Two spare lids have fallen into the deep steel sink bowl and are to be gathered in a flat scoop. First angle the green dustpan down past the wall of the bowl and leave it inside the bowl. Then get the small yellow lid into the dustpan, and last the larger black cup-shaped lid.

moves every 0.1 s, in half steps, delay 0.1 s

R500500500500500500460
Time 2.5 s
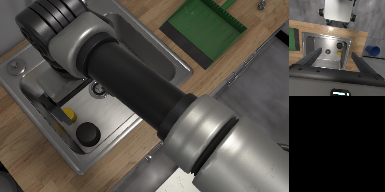C570 R474642298500600500427500431128e539568238

R508504506500504500460
R521512516500508500460
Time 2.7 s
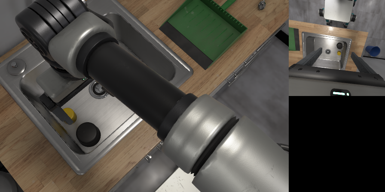C570 R474642298500600500427500431113e539568238

R543524532500516500460
R563536548500524500460
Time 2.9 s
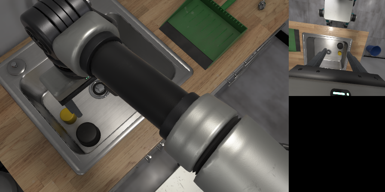C570 R476643299500600500426500433075e539568238

R586546563500532500475
R601554575500540500500
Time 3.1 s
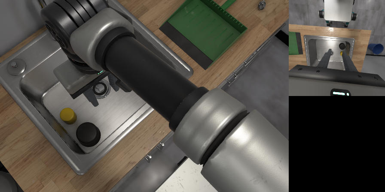C570 R481647303500600500421500439040e540567239

R610560582500544500500
R613564587500546500500
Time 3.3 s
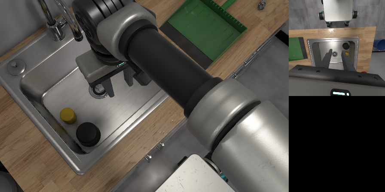C570 R490651309500600499414500449040e542567240

R612564588500544500500
R612564588502544499500
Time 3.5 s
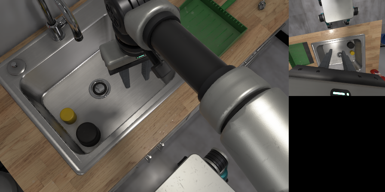C570 R500657317500600499408499461040e544568242

R610564584502544499500
R611566582502546499500
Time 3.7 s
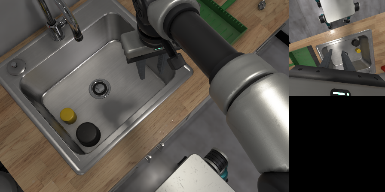C570 R512664326500600499403499476040e545569248

R614566583500546500500
R614566583500546500500
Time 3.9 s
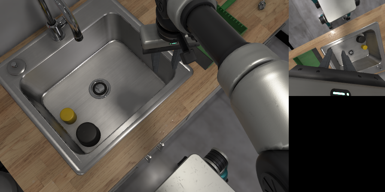C570 R519668331500600499401500486040e545570250

R613564585502544499500
R610564584502544499500
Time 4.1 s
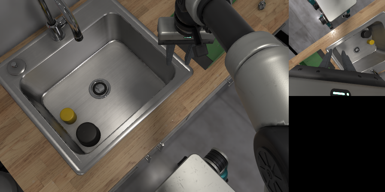C570 R531675339499600499400499503040e546574259

R613560585502544499500
R615560585502546499500
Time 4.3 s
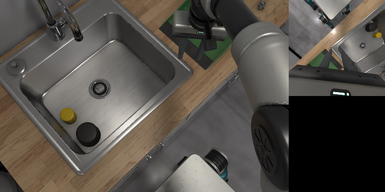C570 R538679345500600499401500513040e547576262

R617560586502546499500
R613560585502546499500
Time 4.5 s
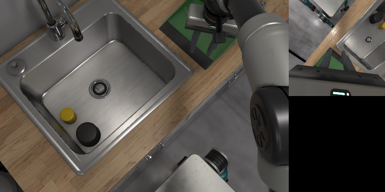C570 R550685354500600500404500529040e549583272

R613562585502544499500
R611562586502544499500
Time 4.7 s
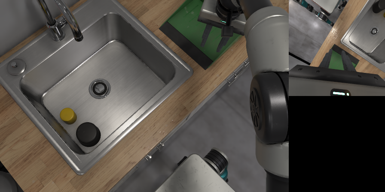C570 R558689359500600500408500539040e550586275

R610562582502544499500
R607560581502542499500
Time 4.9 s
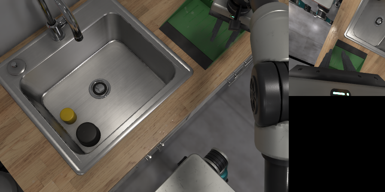C570 R567694366500600500414500551040e554593282

R595554570502538499500
R581548562502532499500
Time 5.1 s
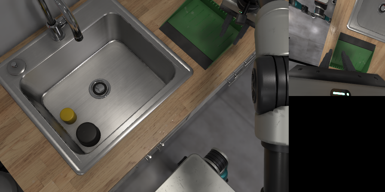C570 R576699373500600500421500561040e558601289

R563538548502526499500
R549530536501518502500
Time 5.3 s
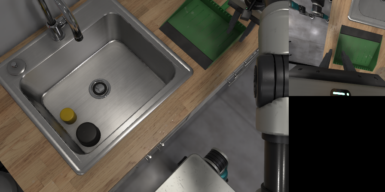C570 R584704379500600500428500570040e564613296

R530520524503512501500
R517510511
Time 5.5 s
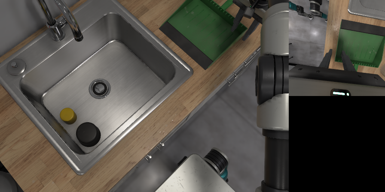C570 R588706381499600500431500573040e567617298

hold
hold
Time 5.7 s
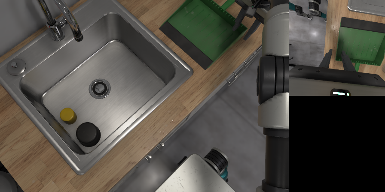C570 R588707382499600500432499573040e568618298

R501520502
R499540503
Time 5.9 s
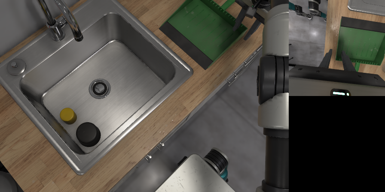C570 R588707382500600501432499573040e568617298

R499564503
R499574504
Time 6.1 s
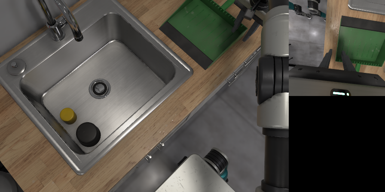C570 R588711382500600501432499573040e568619298

R499568504
R499556503
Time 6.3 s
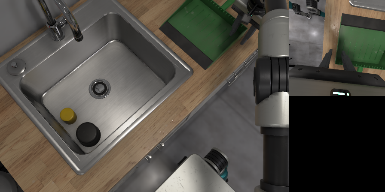C570 R588718382500600500432499573040e568624300

R500532500500500500500
hold
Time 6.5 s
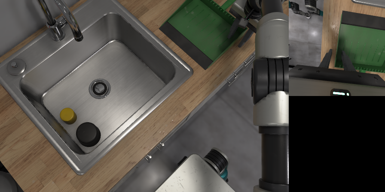C570 R588722382500600500432500573040e568625301

R500504500
hold
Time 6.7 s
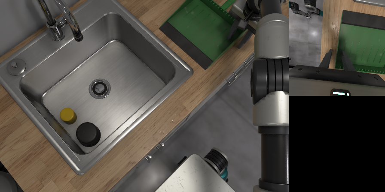C570 R588723382500600500432500573040e568626301

hold
R500500500500500500460
hold
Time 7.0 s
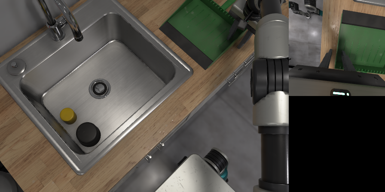C570 R588723382500600500432499573036e568626301

hold
hold
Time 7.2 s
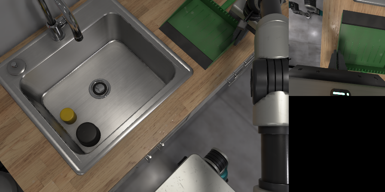C570 R588723382500600500432500573002e568626301

R500492500
R497480499
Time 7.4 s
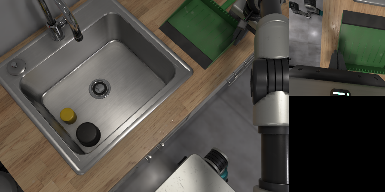C570 R588723382500600500432499573002e568626301

R495462498
R490446497
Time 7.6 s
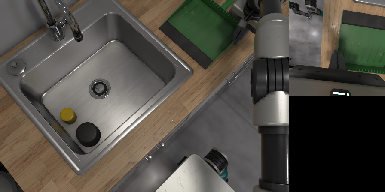C570 R588721382500600500432500573002e568625301

R490442497
R490452497
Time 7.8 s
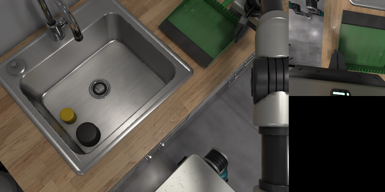C570 R587715382500600500432500573002e567621299

R493466498
hold
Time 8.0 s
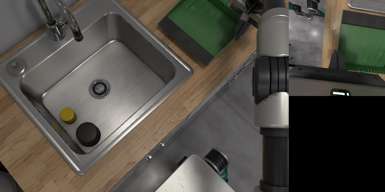C570 R586713381500600500432500573002e567620299

hold
hold
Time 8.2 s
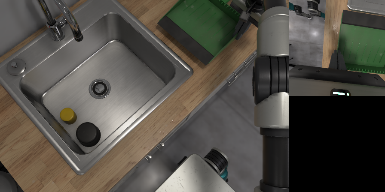C570 R586711381500600500432500573002e566619299

R501498502
hold
R490498497
R474496492503498503500
R445496483504494501500
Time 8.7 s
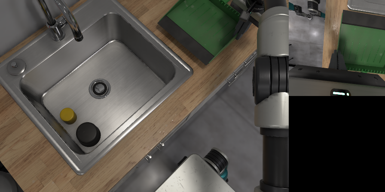C570 R586711381500600500432500573002e566619299

R419494474504492501500
R395494467506490498500
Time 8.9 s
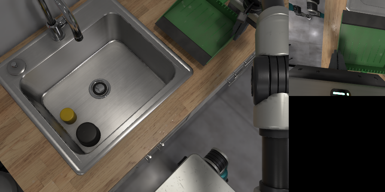C570 R581711380500600501431499572002e561614296

R382494461506488498500
R375496459506488498500
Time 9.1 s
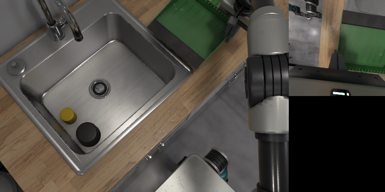C570 R572711377501600503429499570002e555609293

R373498458506488498500
R372498460506488498500
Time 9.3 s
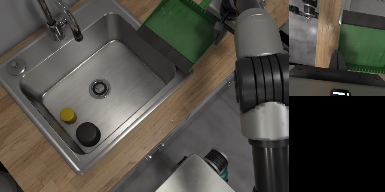C570 R561711374503600504426499567002e548604289

R370496461506488498500
R368498462506486498500
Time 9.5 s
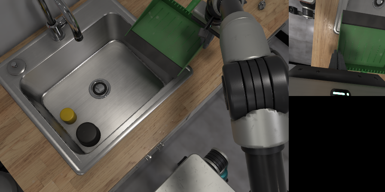C570 R551711370504600506424499565002e542602286

R366502458508486497500
R370510457509486497500
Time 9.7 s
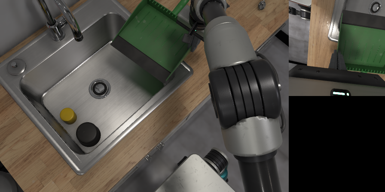C570 R542711368505600507422499563002e539601284

R373520458511486496500
R382534459514484493500
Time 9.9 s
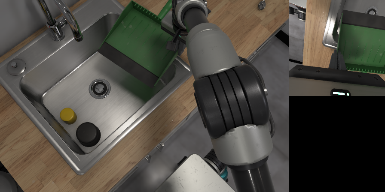C570 R528712363506599511419499559002e529599278

R391552460518480491500
R405568459522480490500
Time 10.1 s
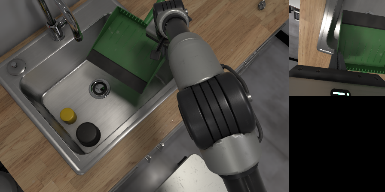C570 R521714361508599514417499556002e526599277

R418580459524480489500
R430588459523482492500
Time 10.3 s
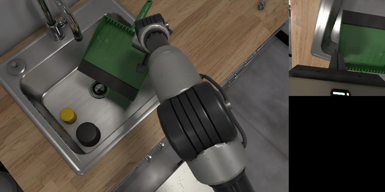C570 R512719358510597520414499551002e519600273

R440594457521480493500
R453594462515482495500
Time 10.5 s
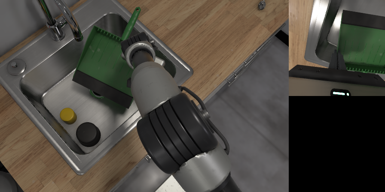C570 R505727354512595527411499546002e512603269

R461596467509484497500
R470588476501488502500
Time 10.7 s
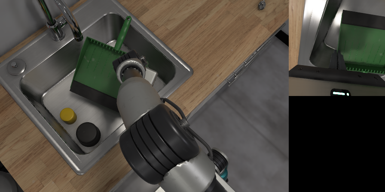C570 R501735351513594533409498541002e506608266

R479574488490492508500
R486556496482496510500
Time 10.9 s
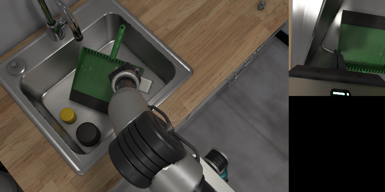C570 R498743348513593534407499537002e502613265

R490544501477498512500
R492538503477500512500
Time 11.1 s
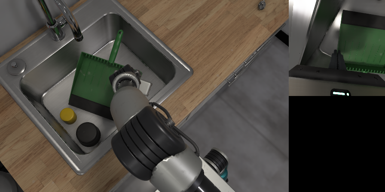C570 R497749348510595530407499536002e504616270

R492534503477500512500
R492534503477500512500
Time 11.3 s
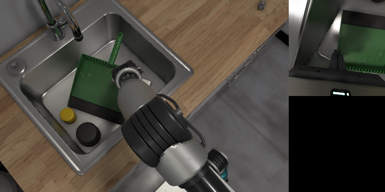C570 R496752348508597523406499535002e508618275

R492538501476500511500
R492540501479500512500
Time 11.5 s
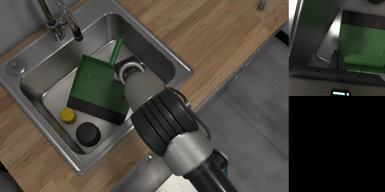C570 R496755348505599517406499535002e512621280

R493540498479500512500
R493536498482502510500
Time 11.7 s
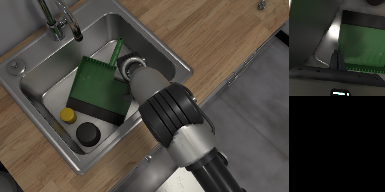C570 R495759348502600510406499535002e515626284

R495532498486502507500
R495524498489500506500
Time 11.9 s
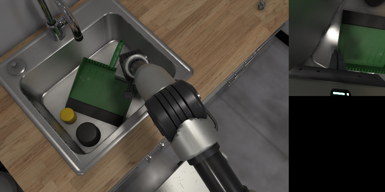C570 R495763348499600502407499536002e518632288

R497512499495500504500
hold
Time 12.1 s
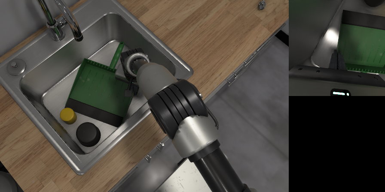C570 R494765348499600500407499536002e519633289

hold
R497502499500500500540
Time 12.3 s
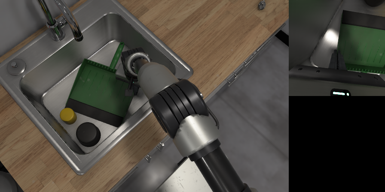C570 R494765348498600499407499536002e519634289

R499502498498500501540
R500502500498500501540
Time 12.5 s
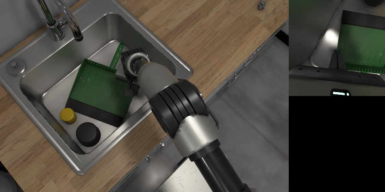C570 R494765348498600500407499536008e519634289

R501500502498500501540
R500500500500500500531
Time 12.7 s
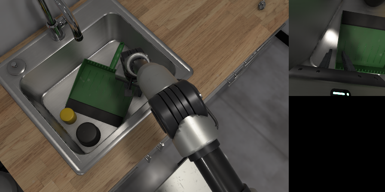C570 R494765348498600499407499536058e519635289

hold
R499498498
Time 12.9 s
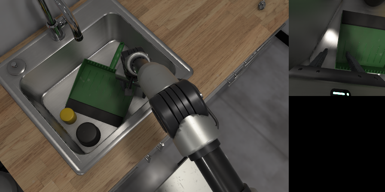C570 R494765348498600499407499536079e519634289

R494484496
R485468488500502500500
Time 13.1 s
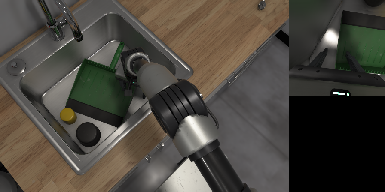C570 R494765348498600499407499536079e519634289

R464448475498512501500
R441438464496524501500
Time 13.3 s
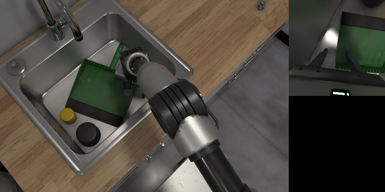C570 R493762347498600499407499537079e518631288

R409440452496538501500
R385450445494550502500
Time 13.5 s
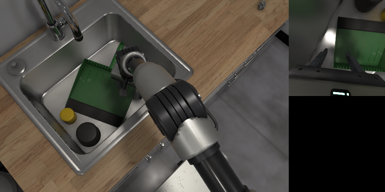C570 R487757344498600498410499544079e515627284

R368458438493558505500
R366462439493562505500
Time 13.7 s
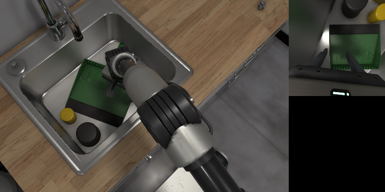C570 R480753340497600498415499553079e512626282

R365462442493562505500
R366466443495562504500
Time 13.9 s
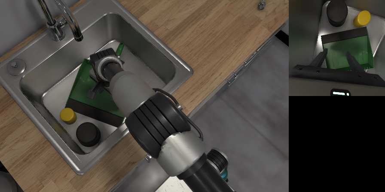C570 R468750335495600496427499568079e507626277

R363480449496560506500
R366498452496558508500
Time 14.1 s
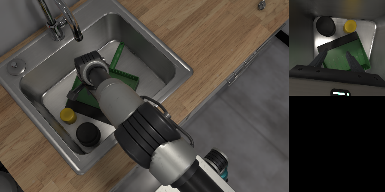C570 R457747330493600496440500580079e502627273

R380516460496550508500
R401528471498542507500
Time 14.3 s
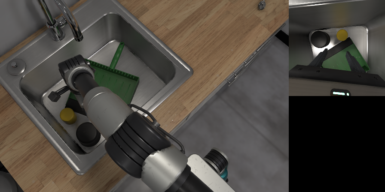C570 R445746326491599496455500589079e498631269

R426528482498530505500
R445524490499522504500
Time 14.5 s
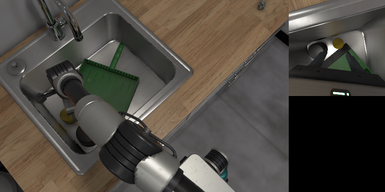C570 R434749323488599497470500595079e494639267

R469514496
hold
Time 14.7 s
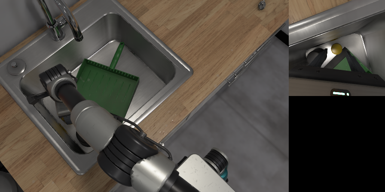C570 R431750322487599497475500597079e493642267

hold
hold
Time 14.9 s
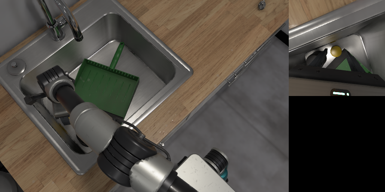C570 R429751322487599497477500597079e493644267

hold
R504516499
R506534498
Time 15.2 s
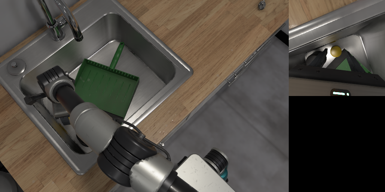C570 R429751322487599497477500597079e493644267

R508552497
R504556499
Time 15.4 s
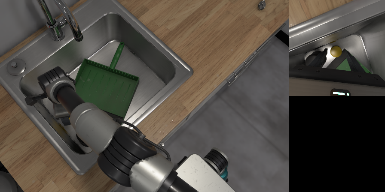C570 R430754321487599497477500597079e493646267

R500550500
R497542499
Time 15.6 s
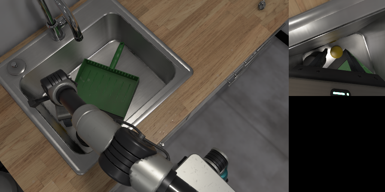C570 R430758321487599497477500597079e493648267

R497526499
R500514500
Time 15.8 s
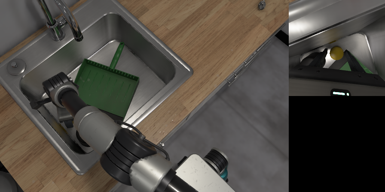C570 R429763321487599497477500597079e493653268

hold
hold
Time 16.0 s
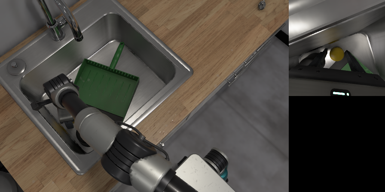C570 R429763321487599497477500597079e493654268

hold
R500500500500500500460
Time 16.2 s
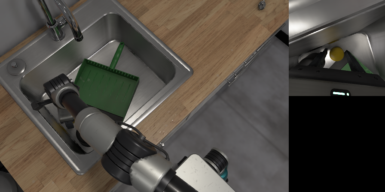C570 R430764321487599497477500597079e494654268

R500500500500500500460
R500500500500500500460
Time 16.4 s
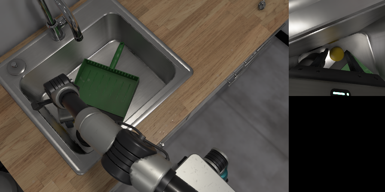C570 R430764321487599497477499597062e494654268

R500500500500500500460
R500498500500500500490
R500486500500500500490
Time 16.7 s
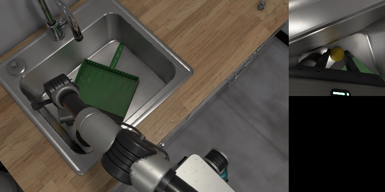C570 R430764321487599497477499597055e494654268

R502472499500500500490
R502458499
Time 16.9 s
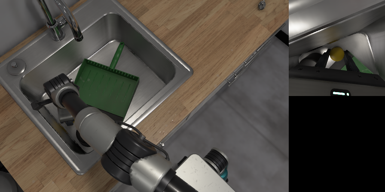C570 R430763321487599497477499597055e494653268

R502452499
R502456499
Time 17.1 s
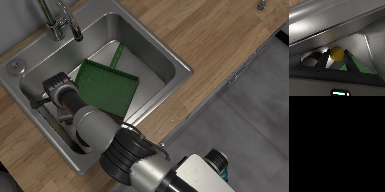C570 R430759321486599497477499597056e493649267

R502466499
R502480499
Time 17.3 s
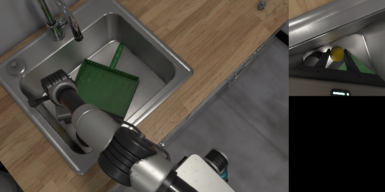C570 R430755321486599497477499597056e493646267

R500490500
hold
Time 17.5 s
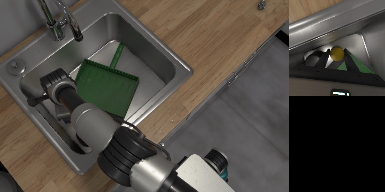C570 R430753321486599497477499597056e493644267

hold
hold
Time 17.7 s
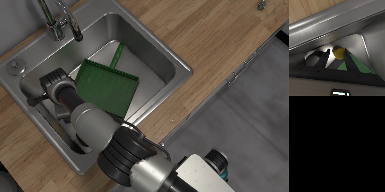C570 R430753321487599497477500597056e493643267

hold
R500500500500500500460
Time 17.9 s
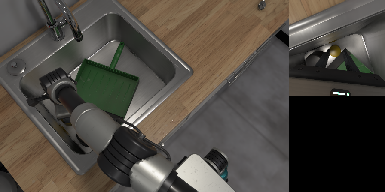C570 R430753321487599497477500597046e493643267

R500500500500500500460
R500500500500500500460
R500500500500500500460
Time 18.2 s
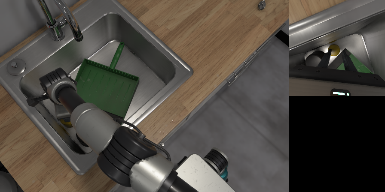C570 R430753321487599497477500597045e493643267

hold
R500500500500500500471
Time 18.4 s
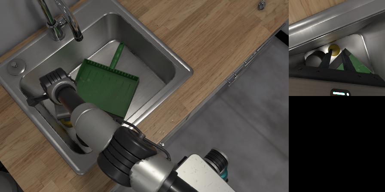C570 R430753321487599497477500597018e493643267

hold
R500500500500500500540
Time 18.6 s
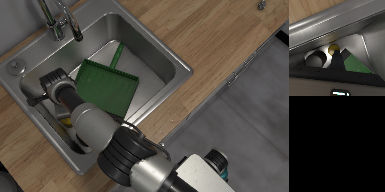C570 R430753321487599497477500597000e493643267

R500500500500500500540
R500500500500500500540
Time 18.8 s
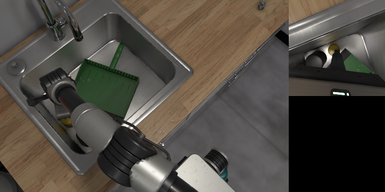C570 R430753321487599497477500597003e493643267

R500500500500500500540
R500500500500500500526
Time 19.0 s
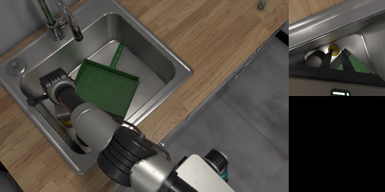C570 R430753321487599497477500597044e493643267

hold
R502498493501500497500
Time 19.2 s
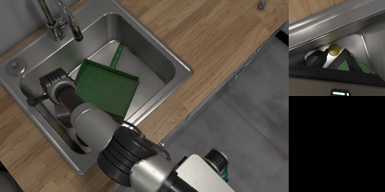C570 R430753321487599497477500597070e493643267

R504494482503500490500
R504502475504500486500
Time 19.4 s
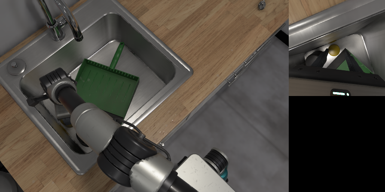C570 R430753321487599498477499597070e492643266

R503524480
R500544489
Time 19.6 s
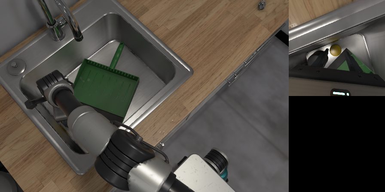C570 R430753319491600499477499597070e491644264

R501548497
R500538500
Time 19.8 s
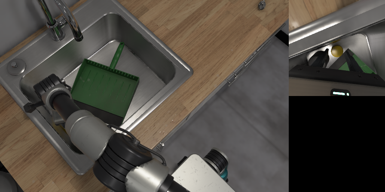C570 R431756318493600499477500597070e491646263

hold
hold
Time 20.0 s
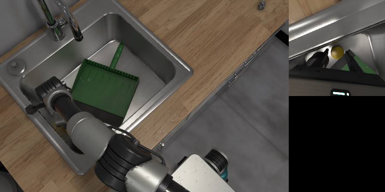C570 R430760318493600499477500597070e491649264

hold
hold
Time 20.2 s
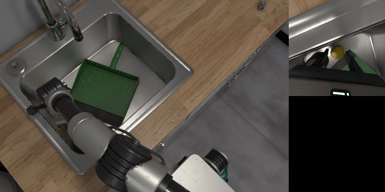C570 R431761318493600499477500597070e491650264

R500500500500500500460
R500500500500500500460
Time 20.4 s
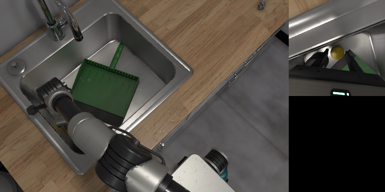C570 R431761318493600499477499597070e491650264

R500500500500500500460
R500500500500500500490
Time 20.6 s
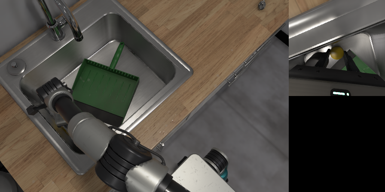C570 R431761318493600499477500597055e491650264

R500492500500500500490
R501476502500500500490
R501460502
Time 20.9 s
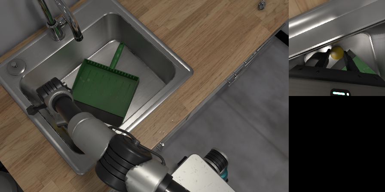C570 R431761318493600499477500597055e491650264

R501456502
R500462500
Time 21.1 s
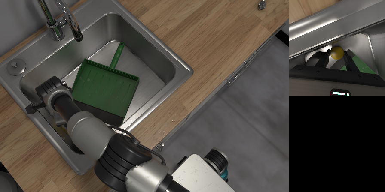C570 R431757318493600499477499597055e491645264

R502478499
hold
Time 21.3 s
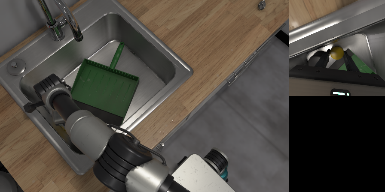C570 R431754318493600499477499597055e491644263

hold
hold
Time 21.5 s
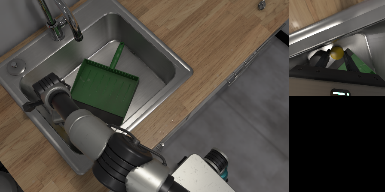C570 R431753318493600499477499597055e491643263

R509498514500504500500
R520496527500508500500
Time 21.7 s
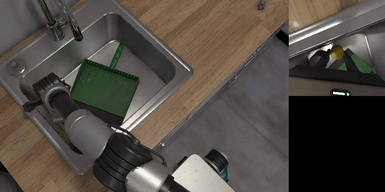C570 R431753318493600499477500597055e491643263

R541494549500514500500
R559494560500518500500
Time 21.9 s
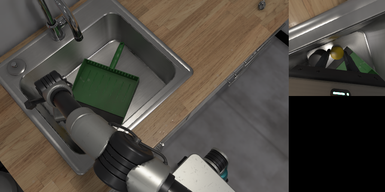C570 R433753320493600499479500598055e491643264

R581498562500520500500
R596504557500520500500
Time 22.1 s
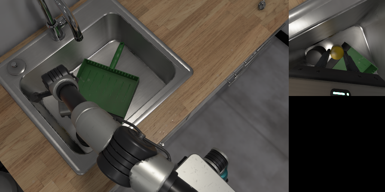C570 R440752327493600500486499599055e494641268

R608508547500518500500
R612510541500516500500
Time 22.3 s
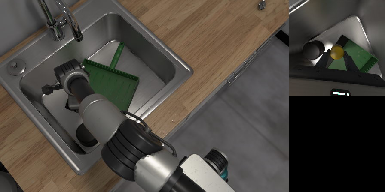C570 R446752330493600500491500600055e496639269

R613510539499514498500
R610510535499512498500
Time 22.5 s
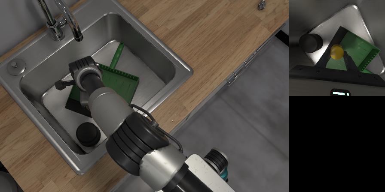C570 R456753334492600500495499600055e498635272

R598512531499510498500e528476520
R583512526500510500500
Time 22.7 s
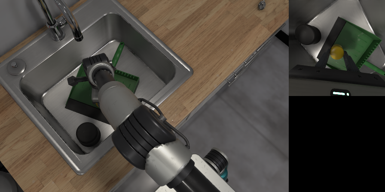C570 R467755337493600500500500600055e503630275

R557516518
R536518513
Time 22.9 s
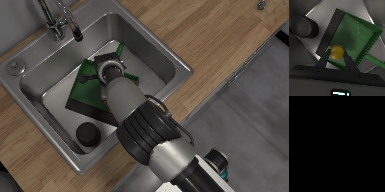C570 R473756339493600500502500600055e505629277

R517516505
hold
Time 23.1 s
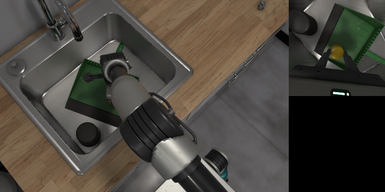C570 R475757340493600500502500600055e505630277

R501502502502502499500
hold
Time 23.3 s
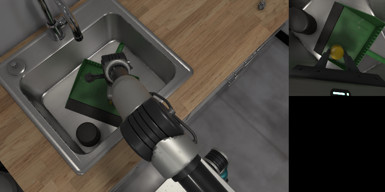C570 R475758340493600500502500600055e505630278

hold
R500500500500500500540
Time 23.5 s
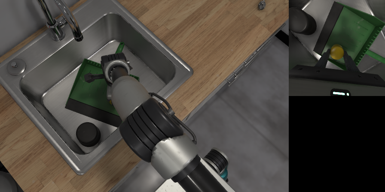C570 R475758340493600501503499600055e505630277

R500500500498500501540
R499500498498500501540
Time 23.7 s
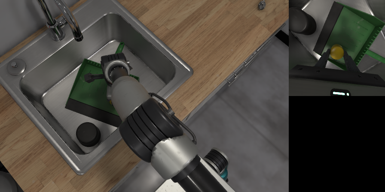C570 R475758340493600501503499600067e505630277

R500500500500500500521
hold
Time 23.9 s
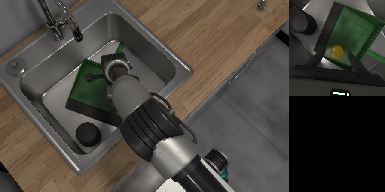C570 R475758340493600500503500600099e505631278

hold
R500496500
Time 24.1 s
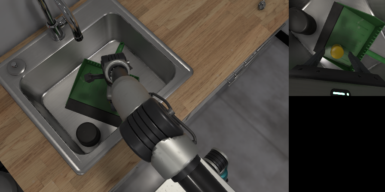C570 R475758340493600501503499600099e505630277

R501482497
R499466492499496503500
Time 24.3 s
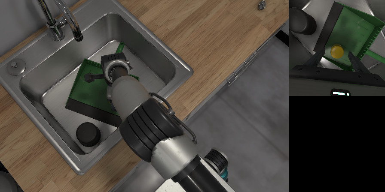C570 R475757340493600501503499600099e505630277

R484454472500484506500
R464452447498468511500
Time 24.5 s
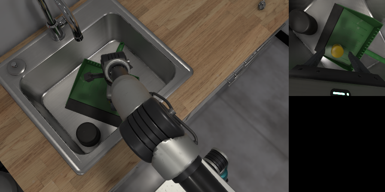C570 R475754339492600501502499600099e505628277

R439462418498452518500
R425476397495442523500
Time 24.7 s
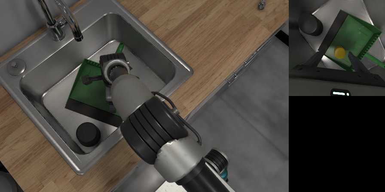C570 R470749333487599499488499599099e507620275

R418488382492438524500
R420492380491438522500
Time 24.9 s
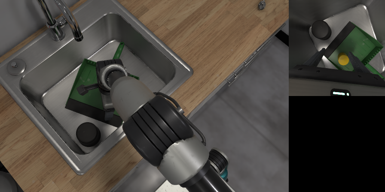C570 R465748326482598496475499597099e507618274

R426492392490444520500
R438496409489452517500
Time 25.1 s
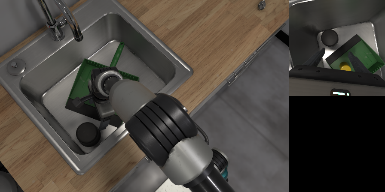C570 R458748316477597490458499591099e509615274

R453496434490464514500
R466498453493474509500
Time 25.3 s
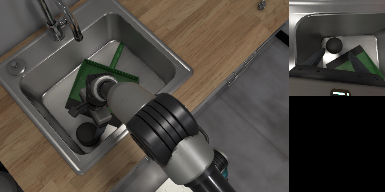C570 R452747307474595482443500582099e509615275

R480498473496486506500
hold
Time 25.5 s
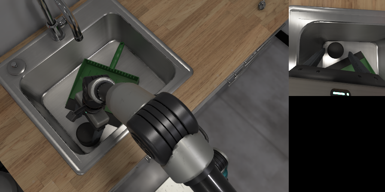C570 R451747305473594480439499580099e509615275

R499502496498498501500
hold
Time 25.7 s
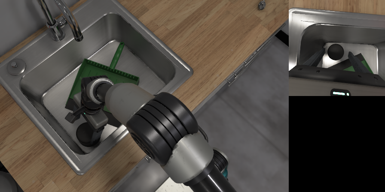C570 R450747304473594479438500579099e509616275

R500500500
R500502500
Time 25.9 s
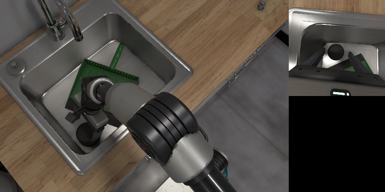C570 R450747304473594479438500578099e509616275

R502516499
R505532496
R504548494
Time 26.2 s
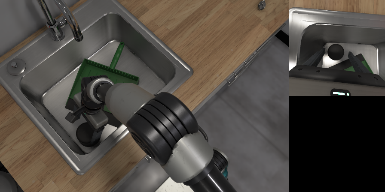C570 R450748303473594479438500578099e509617276

R500552494
R496550495
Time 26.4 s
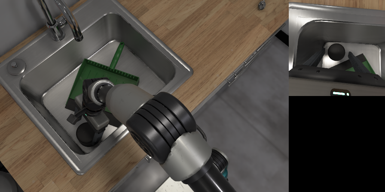C570 R451752303473594479438500578099e508620277

R495540498
R497526497
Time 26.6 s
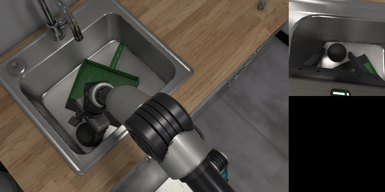C570 R450756303473594479438500578099e508622277

hold
hold
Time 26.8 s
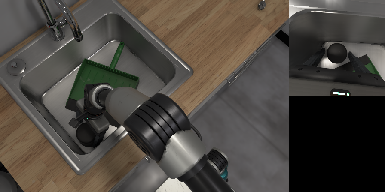C570 R450759302473594479438500578099e507625278

hold
R500500500500500500460
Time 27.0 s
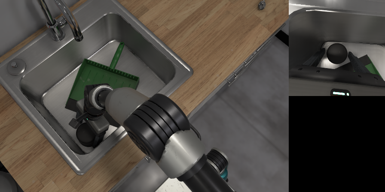C570 R450759302473594479438500578099e507625277

R500500500500500500460
R500500500500500500460
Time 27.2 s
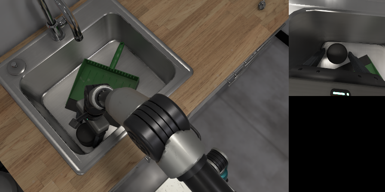C570 R450759302473594479438500578086e507625277

R501500502500500500490
R501498502500500500490
R501488502500500500490
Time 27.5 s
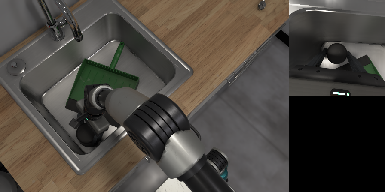C570 R450759302473594479438500578085e507625278

R503476501
R503462501
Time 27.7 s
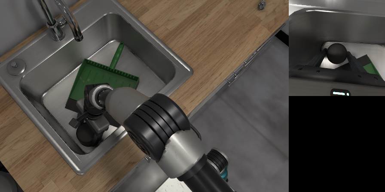C570 R450758303473594479438500578085e508624277

R505454502
R505456502
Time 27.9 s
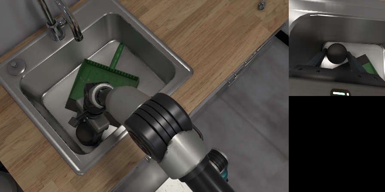C570 R450754303473594479438500578085e508621277

R504464501
R503480501
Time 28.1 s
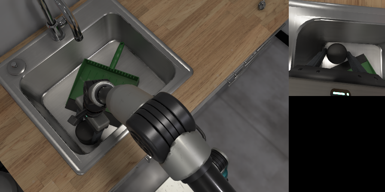C570 R451751303473594479438500578085e509619276

hold
hold
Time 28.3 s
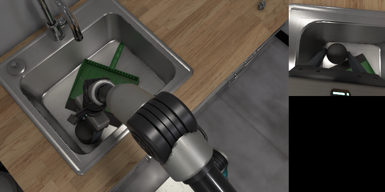C570 R451749303473594479438500578085e509617276

hold
R496500518500504500500
R492502543500510500500
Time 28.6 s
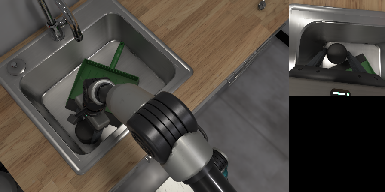C570 R451749303473594479438500578085e509617276

R489506578500518500500
R488512604500524500500
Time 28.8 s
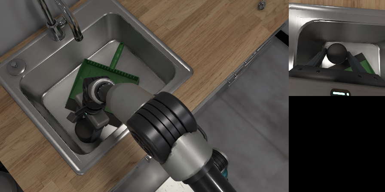C570 R450750307473594479440500580085e509620277

R495516625501530502500
R505518634503532501500
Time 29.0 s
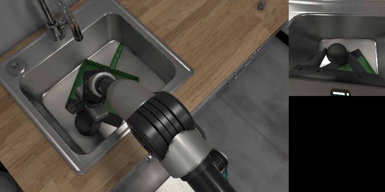C570 R449751316471594481446501584085e509626280

R519520638503534501500
R526522635503534501500
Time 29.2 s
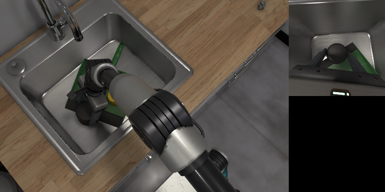C570 R449752324470594483453501588085e510630281

R529524623501532502500
R528522609503528501500
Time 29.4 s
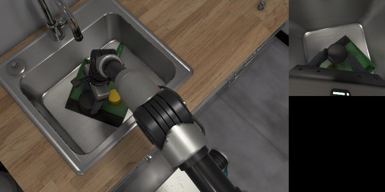C570 R451754336469594487462500592085e512637285

R521520584503522501500
R515518560502516499500
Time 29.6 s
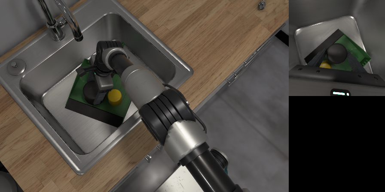C570 R454756346467594489470500595085e515645288

R508512533
R503506516500504500500
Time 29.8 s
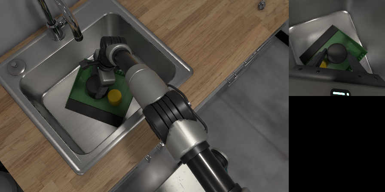C570 R456757353467594492476500597085e517653290

hold
hold
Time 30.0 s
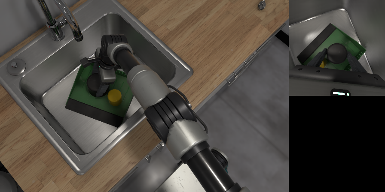C570 R456758353467594492477500597085e517654290

hold
R500500500500500500519
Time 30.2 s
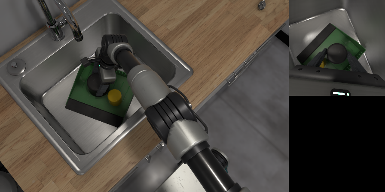C570 R456758354467594492477500597085e517654290

hold
hold
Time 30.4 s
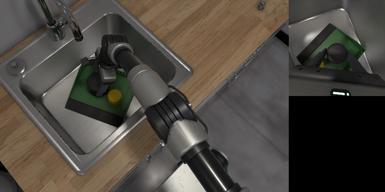C570 R456758354467594492477500597104e517654290

hold
R500498500
R499482503
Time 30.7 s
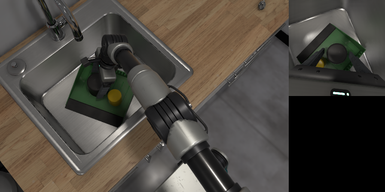C570 R456758354467594492477500597104e517654290

R501462504
R514434497501500497500
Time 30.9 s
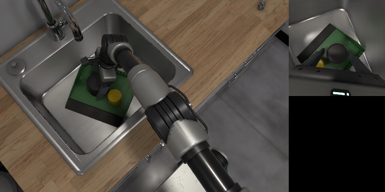C570 R456757354467594492477500597104e517653290

R531416485
R549406464502500495500
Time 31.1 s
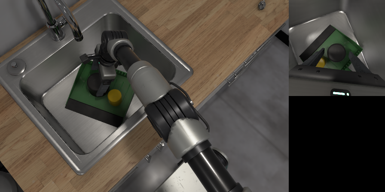C570 R457751354467594493477500597104e517649290

R565408443501500491500
R573410430500500489500
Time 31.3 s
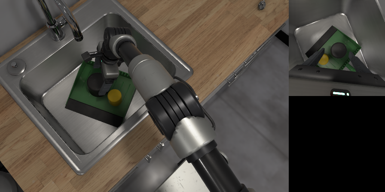C570 R461743351468594494477499597104e517636289

R575412425500500489500
R573412425500500489500
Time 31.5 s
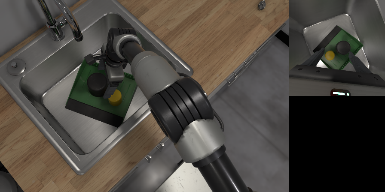C570 R467735345471595494477499597104e518621285

R570414427502498487500
R565414426502498487500
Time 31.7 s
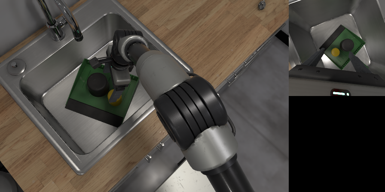C570 R474728339473596495478499597104e520609280

R561416427502500487500
R557420433500500489500
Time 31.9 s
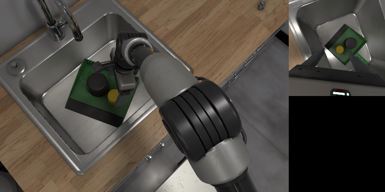C570 R479721332477597496477498597104e522599274

R548430443499500490500
R538446457499500492500
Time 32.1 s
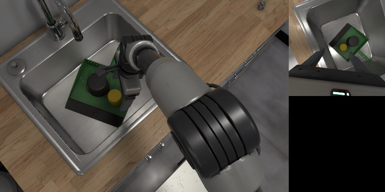C570 R484714327479598497477498597104e524591267

R527460469499500492500
R515478482
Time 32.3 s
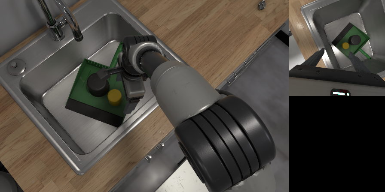C570 R487709323481598497477499597104e526586263

R506490492
hold
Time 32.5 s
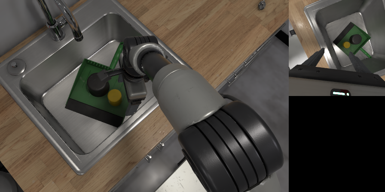C570 R488707321483598497477499597104e526583260

hold
hold
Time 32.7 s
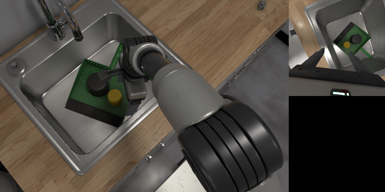C570 R488707321483598497477499597104e526584260

R500500500
hold
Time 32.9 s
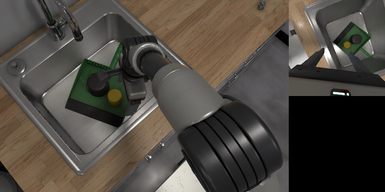C570 R488707321483599497477500597104e526584260

hold
hold
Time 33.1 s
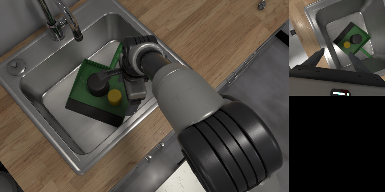C570 R488707321483599496477500597104e526584260

hold
hold
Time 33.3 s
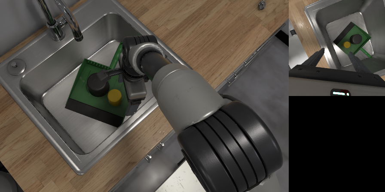C570 R488707321483599496477500597104e526584260

hold
hold
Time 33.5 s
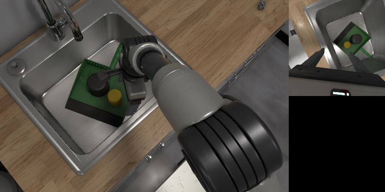C570 R488707321483599496477500597104e526584260

done
